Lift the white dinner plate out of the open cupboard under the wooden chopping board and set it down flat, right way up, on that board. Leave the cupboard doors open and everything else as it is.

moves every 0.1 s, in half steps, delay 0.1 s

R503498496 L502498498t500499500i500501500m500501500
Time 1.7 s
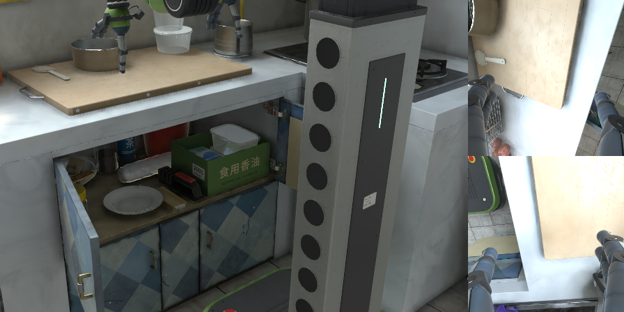C524 R494609748499600499435500576126t500425646i512574647m488574647e533522699 L413608668469588535557547433126t500575645i512426647m488426647e476555594

R505518495505500505500 L509502494502502502500t500495500i500505500m500505500
R508550491512500510500 L523510486505504505500t500494500i500506500m500506500
R519570477519500516500 L535516478509508506500t500488500i500512500m500512500
R530566461523500519500 L539518475509508508500i500508500m500508500
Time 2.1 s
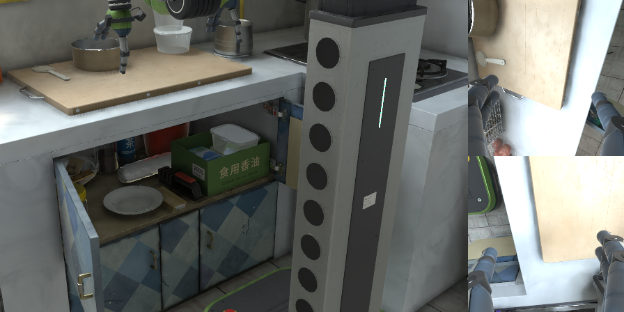C524 R494614748496600503435495576126t500425646i512574647m488574647e535525698 L415609667468587537556549433121t500570646i512432647m488432647e477555593

R540556447525500521500 L539518475509510508500t500490503i500508502m500508502
R553544433525500521500 L544518474511510508500t500497500i500503500m500503500
R569532415523500520500 L549524468513512508500t500491499i500510499m500510499
R582518397523500520500 L556528464515512509500t500494498
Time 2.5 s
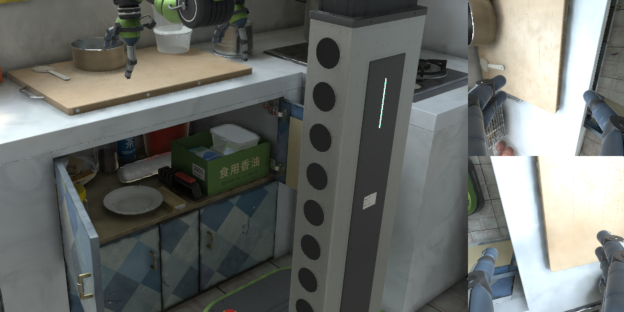C524 R500623740484597516437477574126t500425646i512574647m488574647e548545681 L421612663467584544550555433102t500560647i512441648m488441648e484558585

R591502385521500518500 L558530460514514511500t500491499i500510499m500510499
R591490381519500516500 L561528458516514511500t500489500i500512500m500512500
R591482381516500513500 L560528460516514511500t500488500i500513500m500513500
R591480385514500513500 L560530460517514509500t500488500i500512500m500512500
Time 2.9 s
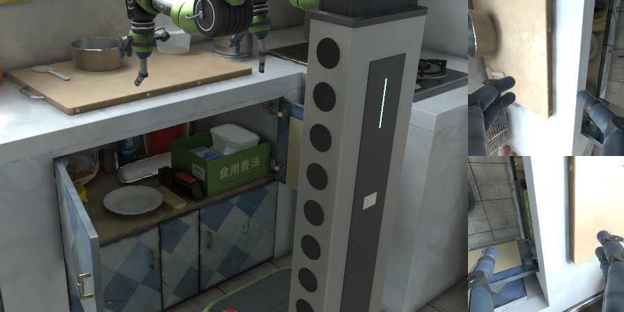C524 R515624721474593528440462570126t500425646i512574647m488574647e570559655 L431617657466577553541563434077t500548646i512454647m488454647e494561572

R590478387514500511500 L560530462517514509500t500488500i500512500m500512500
R583480395512500510500 L555530466515512507500t500488500i500512500m500512500
R570482409511500508500 L546524472513510506500t500488500i500512500m500512500
R551486434507500507500 L533516478509508504500t500488500i500512500m500512500
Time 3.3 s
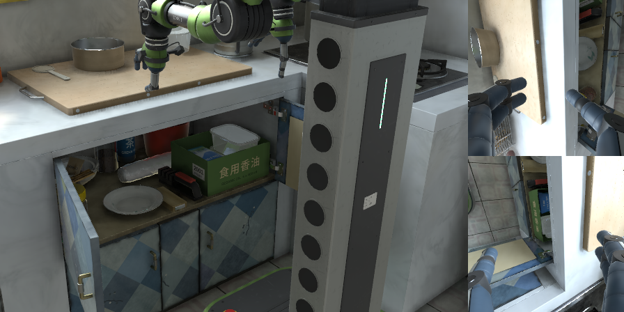C524 R529620703469588535443453567126t500425646i512574647m488574647e589560632 L440622652467571563533571438048t500533646i512468647m488468647e504560560

R527492462 L519508487t500488500i500512500m500512500
R511496484502500502500 Lt500494498i500504499m500504499
L502502498502500500500t500484494i500512496m500512496
Lt500498500i500501500m500501500
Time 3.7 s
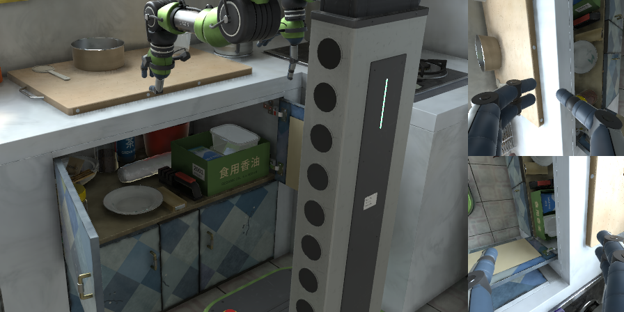C524 R534619697466586537444450566126t500425646i512574647m488574647e597558622 L444624649468568566530573439025t500521645i512479646m488479646e507559556

Lt500489497i500509498m500509498
Lt500504503i500498502m500498502
Lt500496499i500504499m500504499
Lt500487495i500511497m500511497
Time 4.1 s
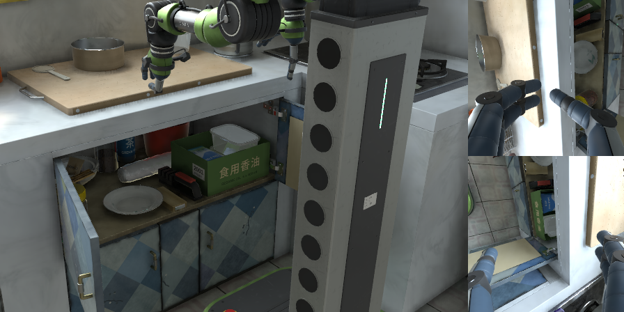C524 R534619697466587537444450566126t500425646i512574647m488574647e597557622 L444624649467568566530574439013t500514644i512485645m488485645e508559555

Lt500503501i500498501m500498501
R502500498 Lt500507503
L502498498
hold
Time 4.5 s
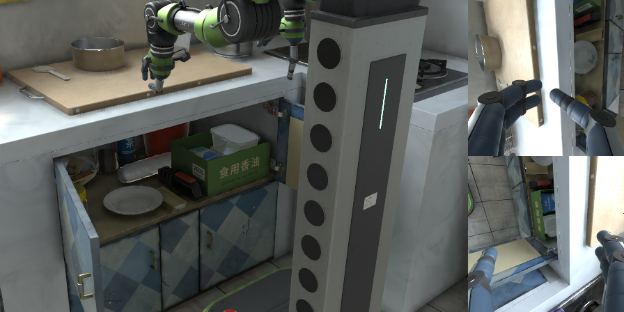C524 R534619697466587537444450566126t500425646i512574647m488574647e597557622 L444624649467568566530574439013t500515644i512485646m488485646e508559555

hold
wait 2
R500502498 L500502500
R500508498e500510500 L500508500e500510500
R500516498e500518500 L500516500e500518500
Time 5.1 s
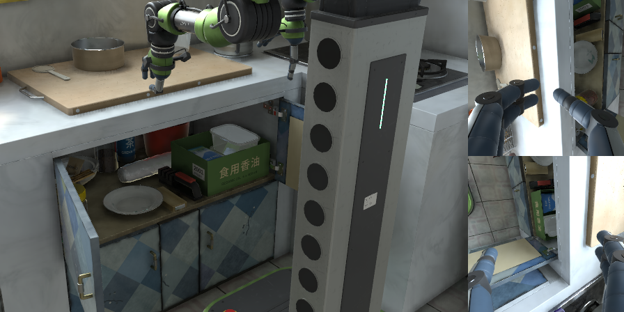C524 R534619697466587537444450566126t500425646i512574647m488574647e597557622 L444624649467568566530574439018t500518645i512483646m488483646e508559555

R502526498e500528500 L500526498e500528500
R502534500e500536500 L500534498e500536500
R502542500e500544500 L500542498e500544500
R500550500e500550500 L502550498e500550500
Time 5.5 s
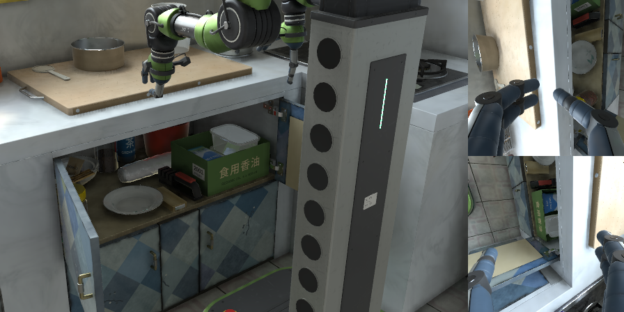C524 R534623697466587537444450566126t500425646i512574647m488574647e597561621 L444628649467568566530574439018t500518645i512483646m488483646e508563555

R500558498e500552500 L502558498e500552500
R500564498e500552500 L502564498e498554502
R500558498e500552500 L500558500e500554502
R500556500e500554500 L500556500e500554502
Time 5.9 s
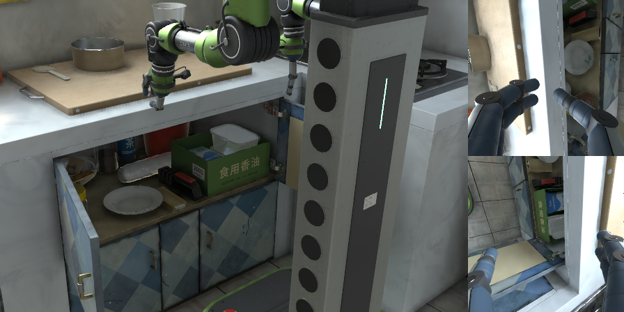C524 R534633697466587537444450566126t500425646i512574647m488574647e597570622 L444637649467568566530574439018t500518645i512483646m488483646e508571555

R500552500e500554500 L500552500e500554500
R500552500e500554500 L500554498e500554500
R500552498e500554500 L500552498e500554500
R502552498e500554500 L500554498e500554500
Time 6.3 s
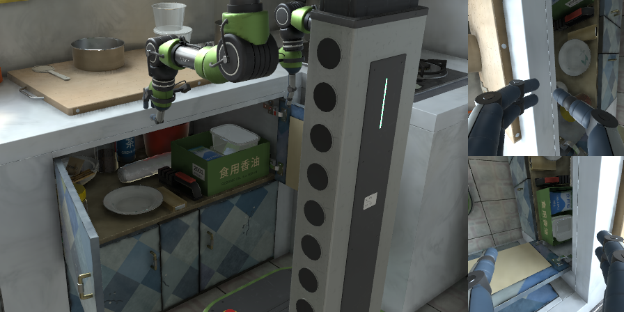C524 R534642697466587537444450566126t500425646i512574647m488574647e597579622 L444647649467568566530574439018t500518645i512483646m488483646e508581555

R502552498e500554500 L502552498e500554500
R502552500e500554500 L502552498e500554500
R500552500e500554500 L502550498e500554500
R500554500e500554500 L500554500e500554500
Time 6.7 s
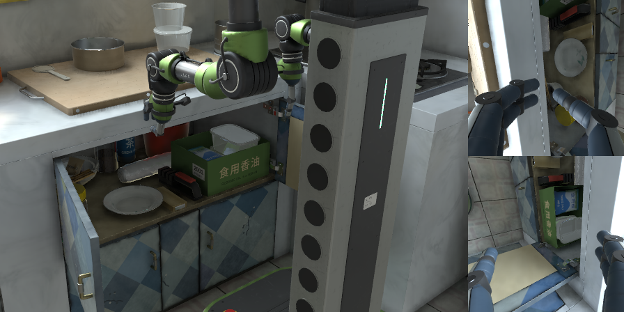C524 R534652697466587537444450566126t500425646i512574647m488574647e597590622 L444657649467568566530574439018t500518645i512483646m488483646e508592555

R500554498e500554500 L500554500e500554500
R500552498e500554500 L500552500e500554500
R500554498e500554500 L500554498e500554500
R500552498e500554500 L500552498e500554500
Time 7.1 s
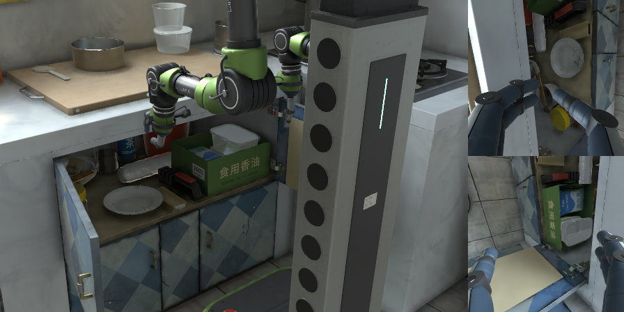C524 R534660697466587537444450566126t500425646i512574647m488574647e597597622 L444665649467568566530574439018t500518645i512483646m488483646e508599555

R500552498e500554500 L502552498e500554500
R500554500e500554500 L502554500e500554500
R502554500e500554500 L502554500e500554500
R502552500e500554500 L500552498e500554500
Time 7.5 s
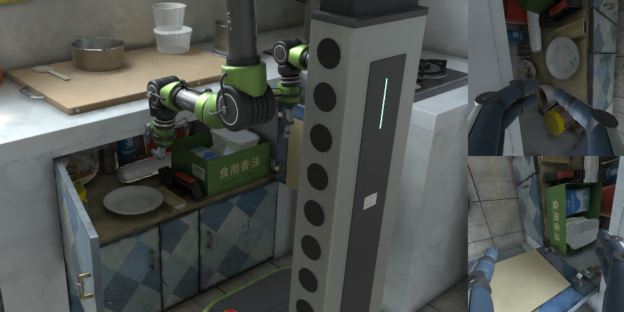C524 R534669697466587537444450566126t500425646i512574647m488574647e597606622 L444674649467568566530574439018t500518645i512483646m488483646e508608555

R502552498e500554500 L500552498e500554500
R500550498e500554500 L500550498e500554500
R500554498e500554500 L500554500e500554500
R500554500e500554500 L500554500e500554500
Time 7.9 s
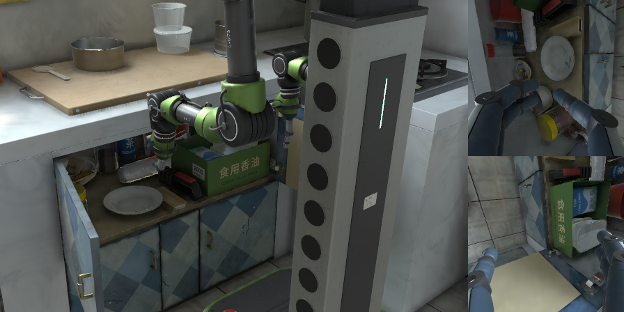C524 R534678697466587537444450566126t500425646i512574647m488574647e597615622 L444683649467568566530574439018t500518645i512483646m488483646e508617555

R500554500e500554500 L500554500e500554500
R500552500e500554500 L500552498e500554500
R500552498e500554500 L500552498e500554500
R500554498e500554500 L502552498e500554500
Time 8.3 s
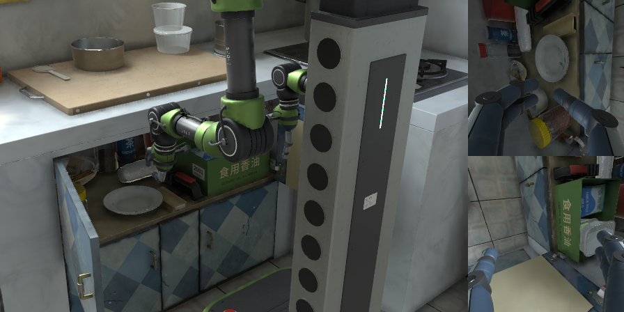C524 R534688697466587537444450566126t500425646i512574647m488574647e597624622 L444692649467568566530574439018t500518645i512483646m488483646e508626555

R500554498e500554500 L502554500e500554500
R502552500e500554500 L502552500e500554500
R502552500e500554500 L500552500e500554500
R502552500e500554500 L500552498e500554500
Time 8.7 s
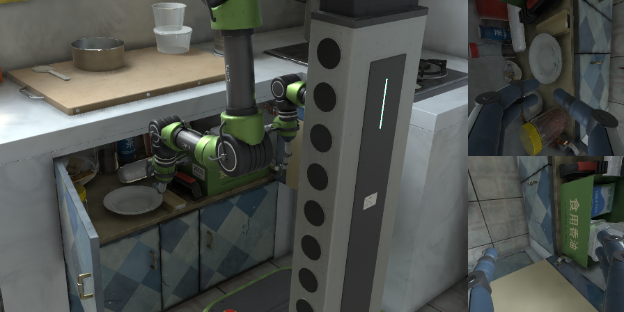C524 R534697697466587537444450566126t500425646i512574647m488574647e597633622 L444701649467568566530574439018t500518645i512483646m488483646e508635555

R500552498e500554500 L500552498e500554500
R500550498e500554500 L500550498e500554500
R500544498e500554500 L500544500e500554498
R500536500e500550500 L500536500e500550498
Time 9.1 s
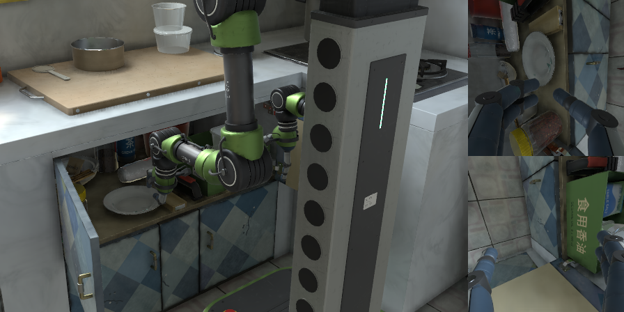C524 R534706697466587537444450566126t500425646i512574647m488574647e597642622 L444710649467568566530574439018t500518645i512483646m488483646e508644555

R500528500e500538500 L500528500e500538498
R500520500e500524500 L500520500e500524500
hold
hold
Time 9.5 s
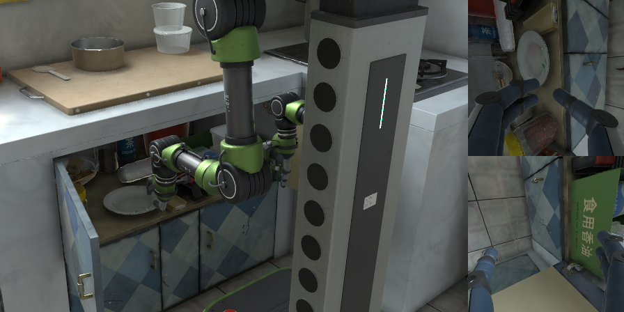C524 R534711697466587537444450566126t500425646i512574647m488574647e597649622 L444715649467568566530574439018t500518645i512483646m488483646e508651555

hold
hold
L494518511496500499500
L485540526494500499500
L476562542491500496500
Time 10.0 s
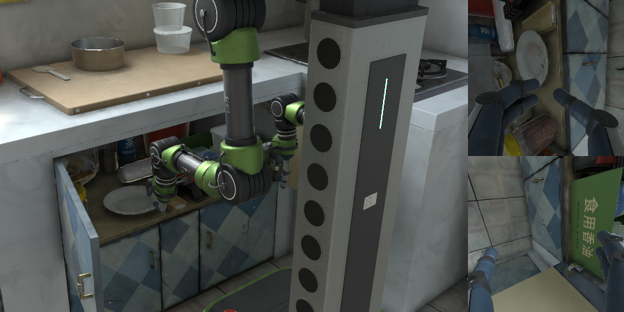C524 R534711697466587537444450566126t500425646i512574647m488574647e597650622 L444717650468568566530573439018t500518645i512483646m488483646e507652556

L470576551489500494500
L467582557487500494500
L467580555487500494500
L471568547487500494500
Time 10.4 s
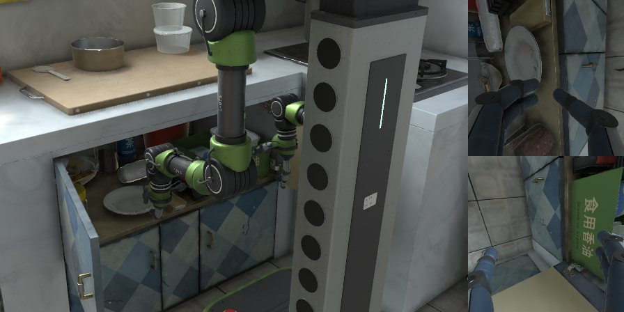C524 R534712697466587537444450566126t500425646i512574647m488574647e597650622 L438730659470573561532568434018t500518645i512483646m488483646e496653571

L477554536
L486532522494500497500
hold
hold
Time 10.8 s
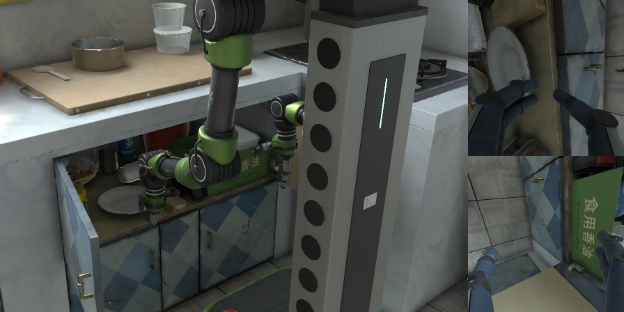C524 R534712697466587537444450566126t500425646i512574647m488574647e597650622 L435739664472577558534564431018t500518645i512483646m488483646e490652579

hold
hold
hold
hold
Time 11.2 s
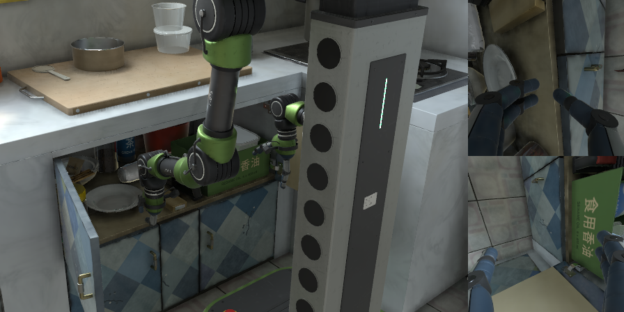C524 R534712697466587537444450566126t500425646i512574647m488574647e597650622 L434739665472577557534564431018t500518645i512483646m488483646e490652580

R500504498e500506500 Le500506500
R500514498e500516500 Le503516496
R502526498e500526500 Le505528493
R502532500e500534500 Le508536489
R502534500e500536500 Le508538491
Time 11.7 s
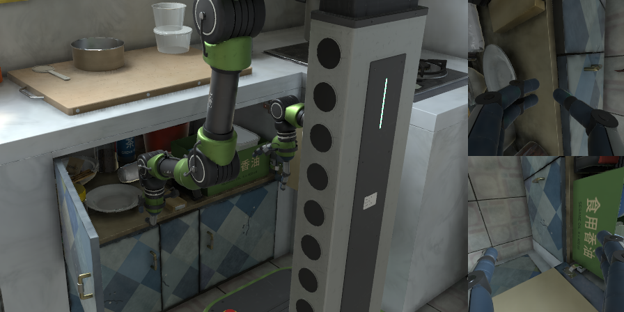C524 R534714697466587537444450566126t500425646i512574647m488574647e597652622 L434739665472577557534564431018t500518645i512483646m488483646e490654579

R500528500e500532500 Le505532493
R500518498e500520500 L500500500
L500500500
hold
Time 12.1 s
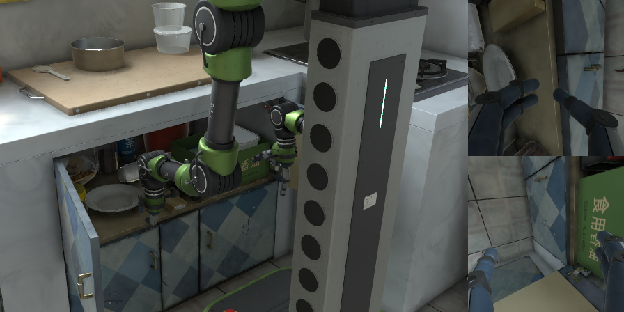C524 R534719697466587537444450566126t500425646i512574647m488574647e597657621 L434739665472577557534564431018t500518645i512483646m488483646e491660578

hold
L475502514500496500500
R500500500 L448504529500490500500
L421506544500486500500
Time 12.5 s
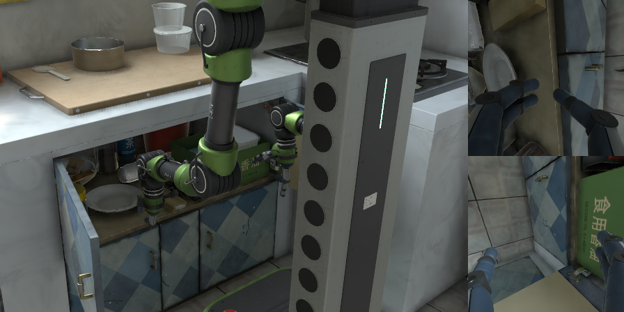C524 R534719696466587537444450566126t500425646i512574647m488574647e597657621 L433740666471577557535564431018t500518645i512483646m488483646e491660578

L413510551500486500500
L420514560500488500500
L437516566
L454514563
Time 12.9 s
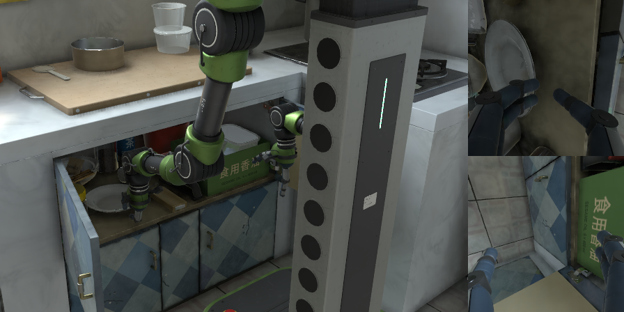C524 R534719697466587537444450566126t500425646i512574647m488574647e597657622 L419742675467577555540564434018t500518645i512483646m488483646e480656591

L465512555
L474510544
L477506536t500496500i500504500m500504500
L486504522502500502500t500495500
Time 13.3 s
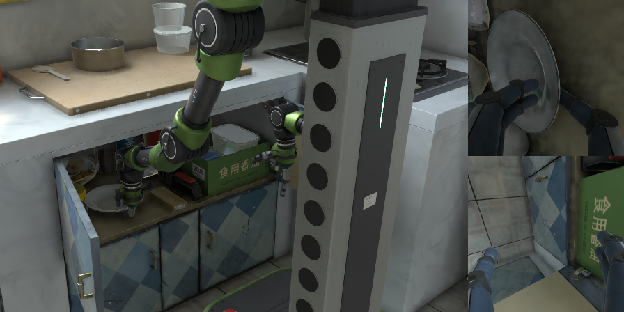C524 R534719697466587537444450566126t500425646i512574647m488574647e597657621 L412745684467577554541564435018t500518645i512483646m488483646e470650604

L494502509505500505500t500495500i500504500m500504500
Lt500501500i500505500m500505500
L502498498
L502498498502500500500t500502500i500505500m500505500
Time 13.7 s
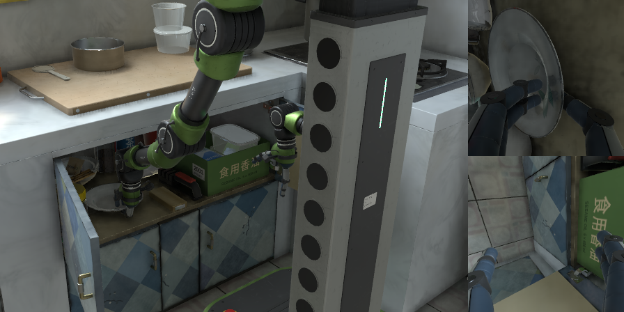C524 R534719697466587537444450566126t500425646i512574647m488574647e597657621 L411745686465575556539566436010t500516646i512489646m488489646e468648607

Li500505500m500505500
Li500505500m500505500
Li500505500m500505500
L500496498504500503500t500488496i500507497m500507497
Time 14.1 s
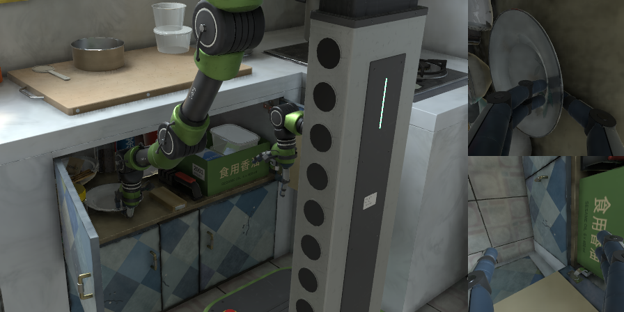C524 R534719697466587537444450566126t500425646i512574647m488574647e597657621 L411745686465575556539566436006t500517646i512493647m488493647e469648607

L503492496513500508500t500476489i500516492m500515492
L507488493522500514500t500468480i500523486m500523486
L510480492531500518500t500470480i500524485m500523485
L510476490537500521500t500470482i500525485m500524486
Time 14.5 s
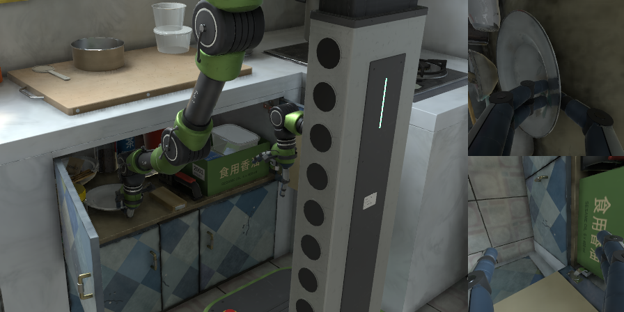C524 R534719697466587537444450566126t500425646i512574647m488574647e597657621 L412744686462569562536573441000t500511644i512495646m488496646e471650603

L510474490538500523500m500524485
L512474488540500526500t500472483m500525485
L517474485540500526500i500526484m500526484
L531474473540500524500
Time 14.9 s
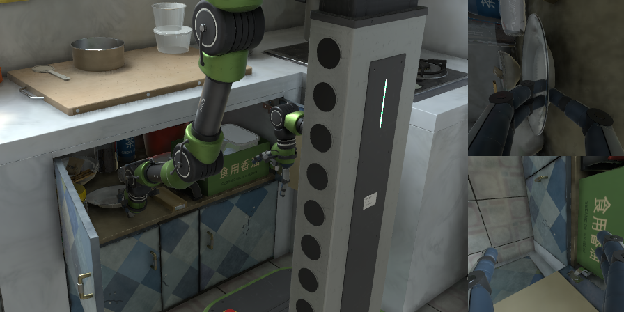C524 R534719697466587537444450566126t500425646i512574647m488574647e597657621 L413740685454549574526587459000t500509643i512494647m488495646e480656591

L552474459536500523500t500474485i500527483m500527483
L564474449533500520500m500528482
L564476449527500517500
L550480461522500512500
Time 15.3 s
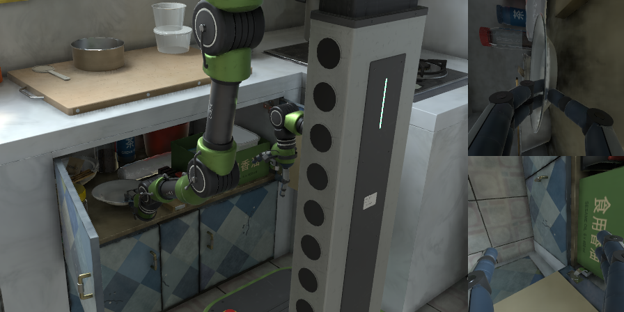C524 R534719697466587537444450566126t500425646i512574647m488574647e597657621 L421736678449527582514596477000t500509642i512494647m488494647e490660579

L529488475515500509500
hold
Li500527482m500529481
hold
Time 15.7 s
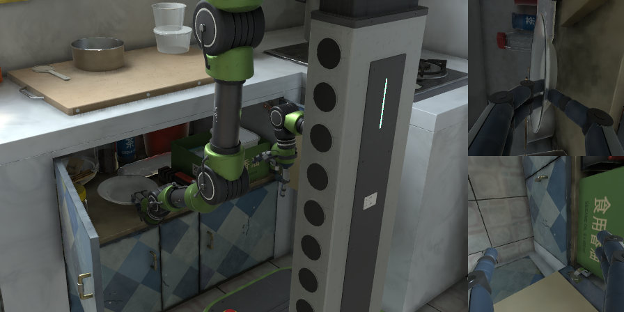C524 R534719697466587537444450566126t500425646i512574647m488574647e597657622 L426734674448519583510598484000t500509642i512494647m488494647e496661571

hold
R502496498 L500496500t500475486
R500488498e500490500 L500488500e500490500
R500476498e500476500 L500474500e500476500
R500460500e500460500 L500458500e500460500
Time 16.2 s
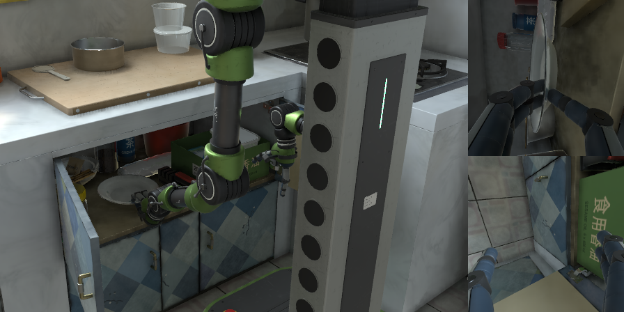C524 R534719697466587537444450566126t500425646i512574647m488574647e597657621 L426734674448519583510598484000t500509643i512495647m488494647e496660571

R500446500e500450500 L502444500e502450498
R502434500e500446500 L502432500e505446495
R500436498e500446500 L502434500e503446494
R500440498e500446500 L500438498t500475487i500528482m500530480e503446496
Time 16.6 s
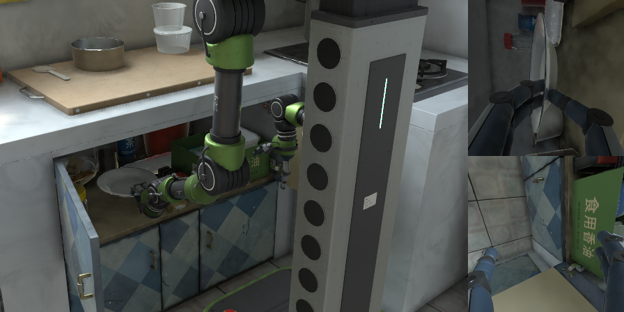C524 R534711697466587537444450566126t500425646i512574647m488574647e597650621 L426725674448519583510598484000t500509643i512495647m488494647e496653571

R500446498e500446500 L500444498e500446500
R502446500e500446500 L500444498e500446500
R502446500e500446500 L500444500e500446500
R502446500e500446500 L500444500e500446500
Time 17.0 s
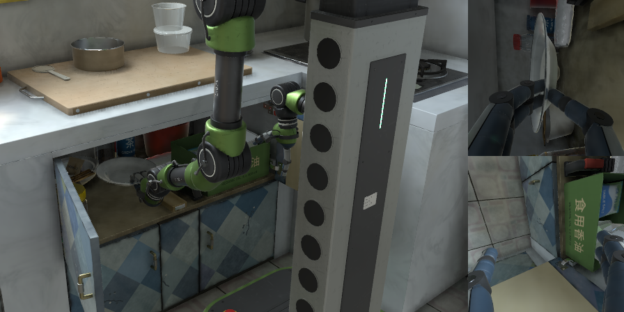C524 R534701697466587537444450566126t500425646i512574647m488574647e597641621 L426716674448519583510598484000t500509643i512495647m488494647e496644570

R500446498e500446500 L502444500e500446500
R500444498e500446500 L502444498e500446500
R500446498e500446500 L502444498e500446500
R500444498e500446500 L500444498t500476488i500528481m500530479e500446500
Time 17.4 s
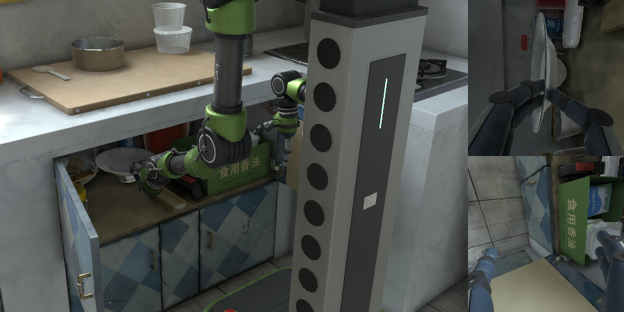C524 R534692697466587537444450566126t500425646i512574647m488574647e597632621 L426706674448519583510598484000t500509643i512495647m488494647e496635570

R500446500e500446500 L500444500e500446500
R500450500e500446500 L500448500e498446502
R502458500e500446502 L500456500e495446507
R502472498e500460500 L502470498e495460507
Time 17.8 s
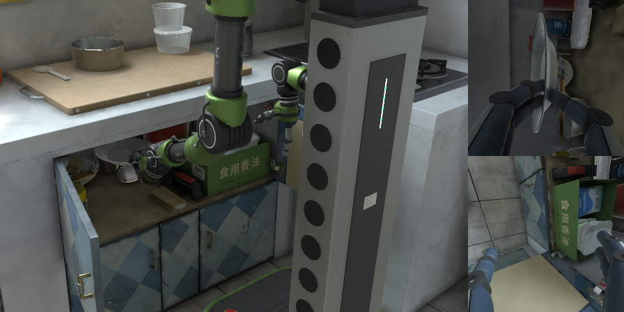C524 R534683697466587537444450566126t500425646i512574647m488574647e597623622 L426698674448519583510598484000t500510643i512495646m488494647e496626570

hold
hold
hold
L526496478502506500500
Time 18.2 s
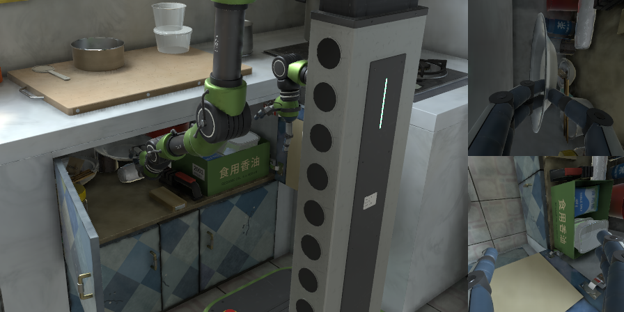C524 R534680697466587537444450566126t500425646i512574647m488574647e597617621 L426694674448519583510598484000t500510643i512495646m488494647e496621571

L553496457502512500500
L583498434502518500500t500477489m500531478
L600496423502520502500
L607496418504522503500
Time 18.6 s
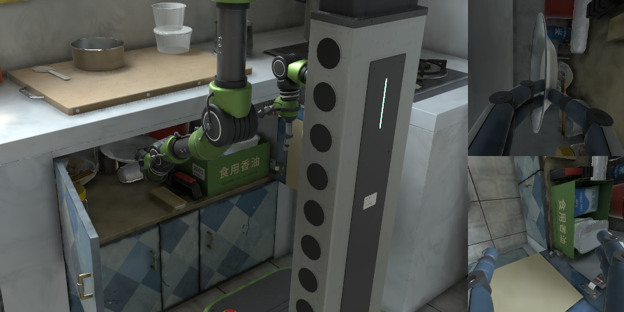C524 R534679697466587537444450566126t500425646i512574647m488574647e597618621 L433694669453519586510598483000t500510643i512495646m488494647e500621565

L609496417504524503500
L609492417504524501500
L611486417502524500500
L609470419502524500500
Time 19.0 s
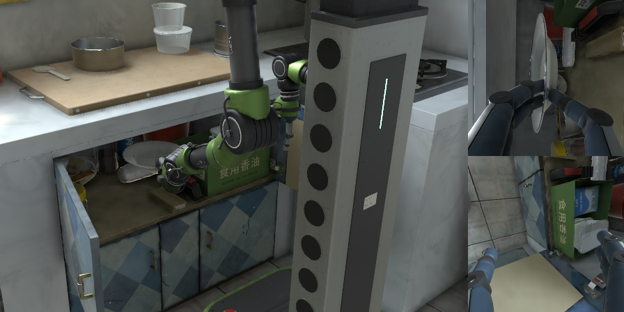C524 R534679697466587537444450566126t500425646i512574647m488574647e597618621 L451694655464519592507598483000t500510643i512495646m488494647e511618550

L604452424502522502500
L592424434504520503500
L575402445504516501500
L554382461504512501500
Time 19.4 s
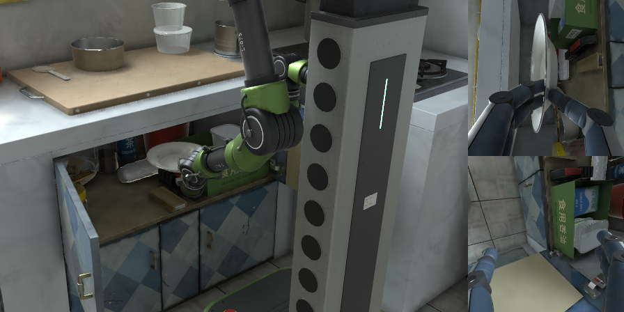C524 R534679696466587537444450566126t500425646i512574647m488574647e597618621 L470685641477519596504598482000t500510643i512495646m488494647e524608531

L535370476502508500500
L518362489
L509360496t500477489i500529480m500531477
L502358500504502501500
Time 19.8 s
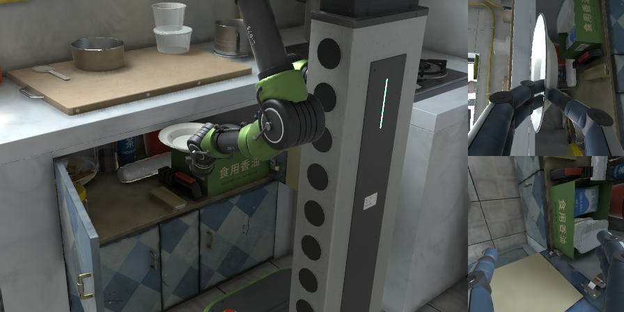C524 R534679696466587537444450566126t500425646i512574647m488574647e597618621 L476667636482519596503598481000t500510643i512495646m488495647e530602522

L497358506
L487360514504500501500
L475366526502498500500
L457384547502494500500
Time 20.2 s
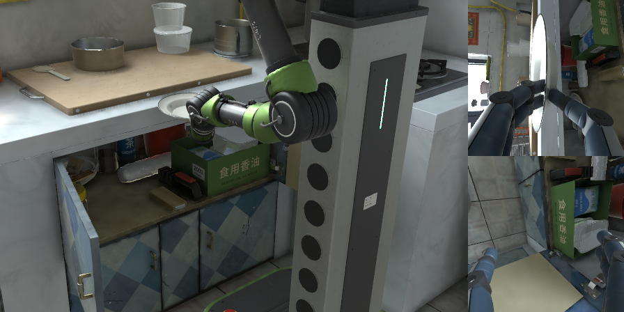C524 R534679696466587537444450566126t500425646i512574647m488574647e597618621 L476643637482519597503598481000t500510643i512495646m488495646e534597518

L441404566502492500500
L425432584502492500500
L416456592502492500500
L408478599500490500500
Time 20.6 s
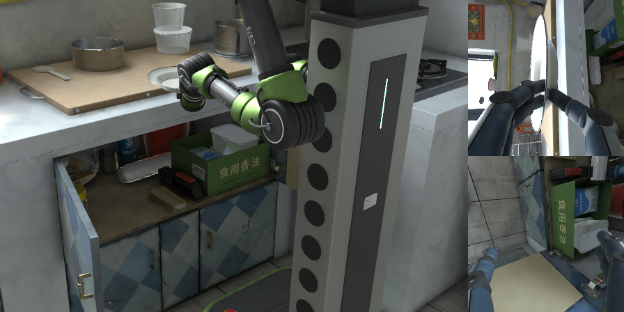C524 R534679696466587537444450566126t500425646i512574647m488574647e597618621 L467626646479519596504598481000t500510643i512495646m488495646e528605526

L408492601500490500500
L406500602500490500500
L406502602500490500500
L406504602500488500500
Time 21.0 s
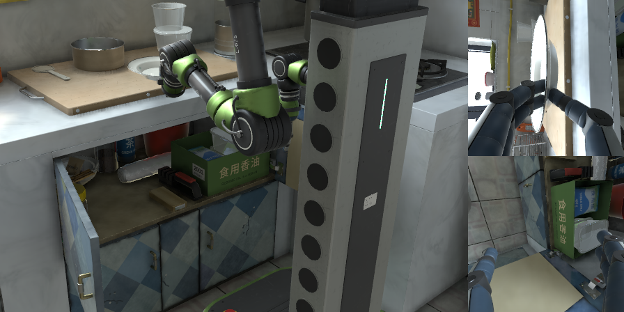C524 R534679697466587537444450566126t500425646i512574647m488574647e597618621 L451624663474520594505598481000t500511644i512495646m488495646e514617546

L406504600500488500500
L406504600500488500500
L409504597498490500500
L416508588491490496500
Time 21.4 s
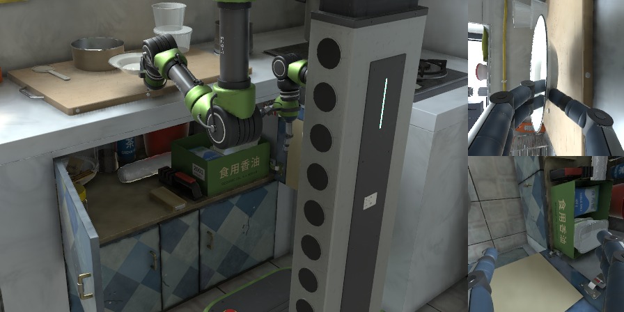C524 R534679697466587537444450566126t500425646i512574647m488574647e597618621 L435626681468520592507598481000t500511644i512495646m488495646e500621565

L431516577483492493500
L451522554472494489500t500477490m500531477
L474528532464496487500
L489528514458498484500
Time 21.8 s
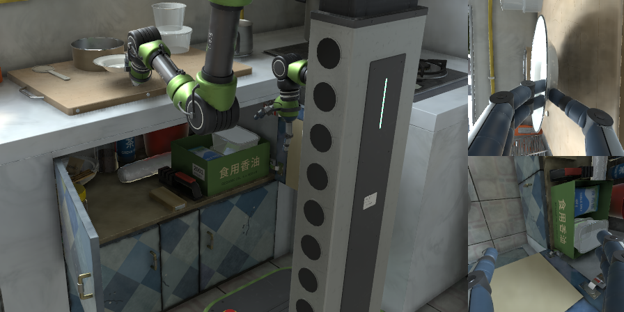C524 R534679697466587537444450566126t500425646i512574647m488574647e597618621 L422629695464530589512595473000t500511644i512495646m488495646e488619582

L497530506458500484500
L500530502458500484500
L500530500460500484500
L500526500464500485500t500475488i500527481
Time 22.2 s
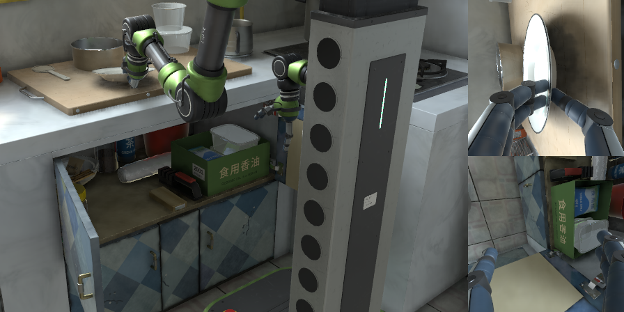C524 R534679697466587537444450566126t500425646i512574647m488574647e597617621 L421635696468553578520585451000t500512645i512496646m488496645e481616593

L500520500472500489500
L502512500481500492500
Lt500473486i500525483m500527480
hold
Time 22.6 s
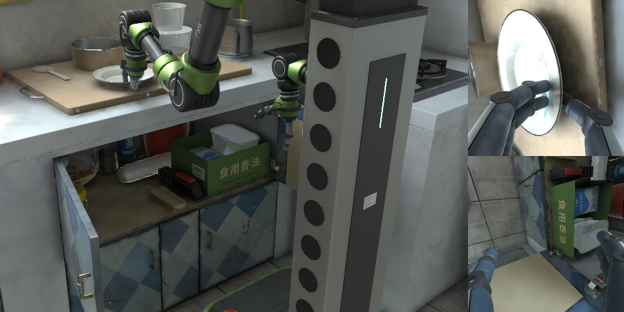C524 R534679697466587537444450566126t500425646i512574647m488574647e597617621 L421639697472569567526573437000t500513645i512498645m488498644e476613601

hold
hold
L500500498t500486494i500514493m500515492
L500496498t500501500i500501500m500501500
L500490498t500502500i500499500m500499500
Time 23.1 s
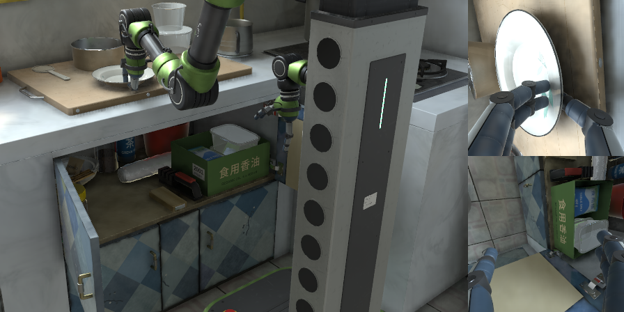C524 R534679697466587537444450566126t500425646i512574647m488574647e597617621 L421639697473570566526572435000t500513645i512497645m488498644e476612602

L503484494t500500499
L510482478500500500500t500500499i500499499m500499499
L519484455
L526480436506500503500t500508500i500486501m500487501
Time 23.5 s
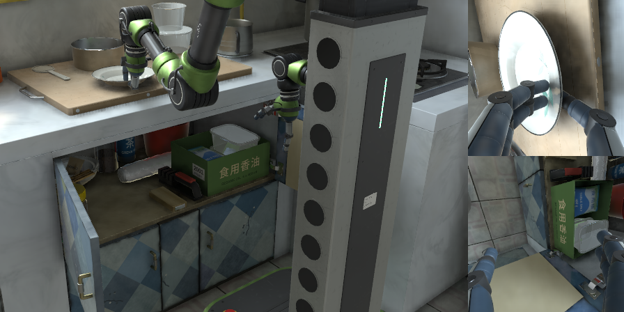C524 R534679697466587537444450566126t500425646i512574647m488574647e597618621 L422637695473570566526571435003t500516645i512495645m488496644e476613601

L530474426511500504500t500505500i500490501m500490501
L527468430519500508500t500514500i500483502m500483502
L524464437525500509500t500504500i500493501m500492501
L521462443526500511500t500510500i500487500m500486501
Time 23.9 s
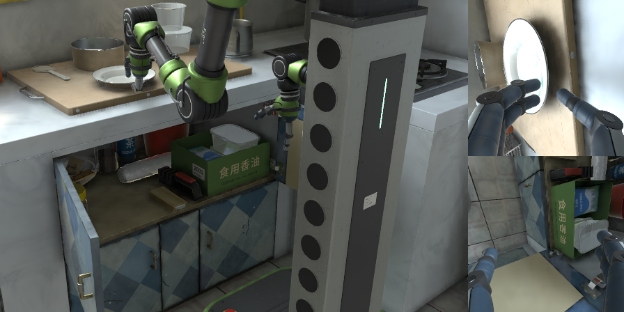C524 R534679696466587537444450566126t500425646i512574647m488574647e597617621 L426632683471564571524576440026t500526646i512482646m488483646e482617591

L522460447526500511500t500503500i500493500m500493501
L519464455524500511500t500511500i500487500m500486500
L515470462519500508500t500517500i500482500m500482500
L510482478513500505500t500524500i500476500m500476500
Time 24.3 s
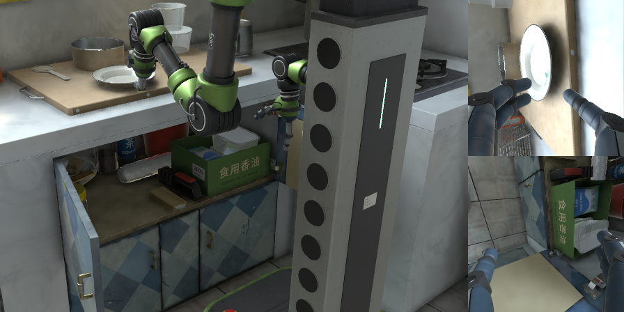C524 R534679697466587537444450566126t500425646i512574647m488574647e597618621 L429626675467551579519586452046t500534646i512471647m488471647e490620579

Lt500520500i500478500m500478500
Lt500510500
L500498498
hold
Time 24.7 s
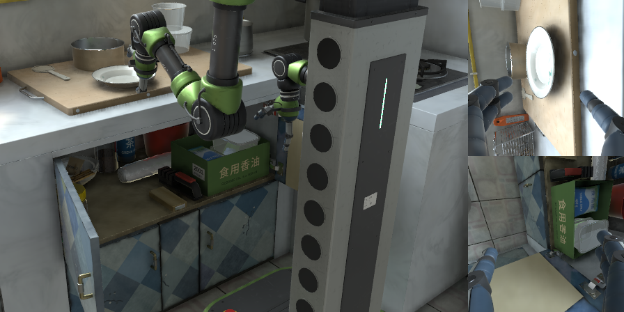C524 R534679697466587537444450566126t500425646i512574647m488574647e597618621 L430625674467548581518588456091t500555646i512447647m488447647e493621575

hold
hold
hold
hold
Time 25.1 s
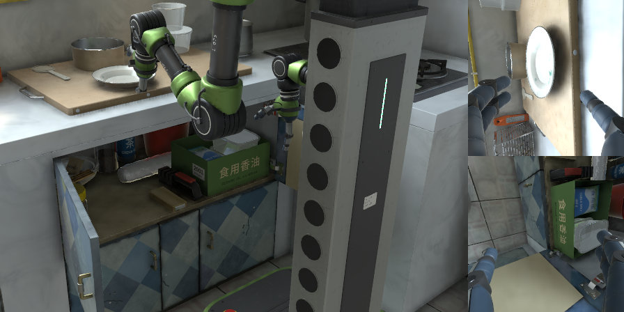C524 R534679697466587537444450566126t500425646i512574647m488574647e597618621 L430624673467548581518588456092t500555646i512446647m488446647e493621575

hold
hold
hold
hold
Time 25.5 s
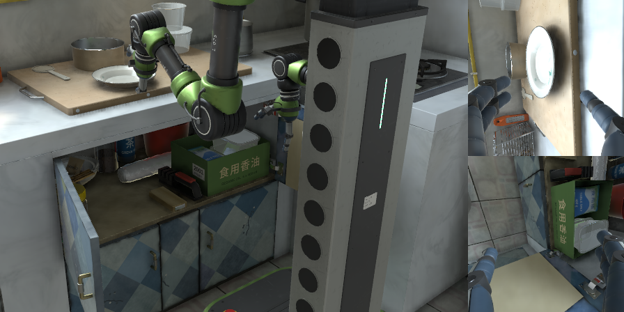C524 R534679697466587537444450566126t500425646i512574647m488574647e597618621 L430624673467548581518588456092t500555646i512446647m488446647e493621575

done
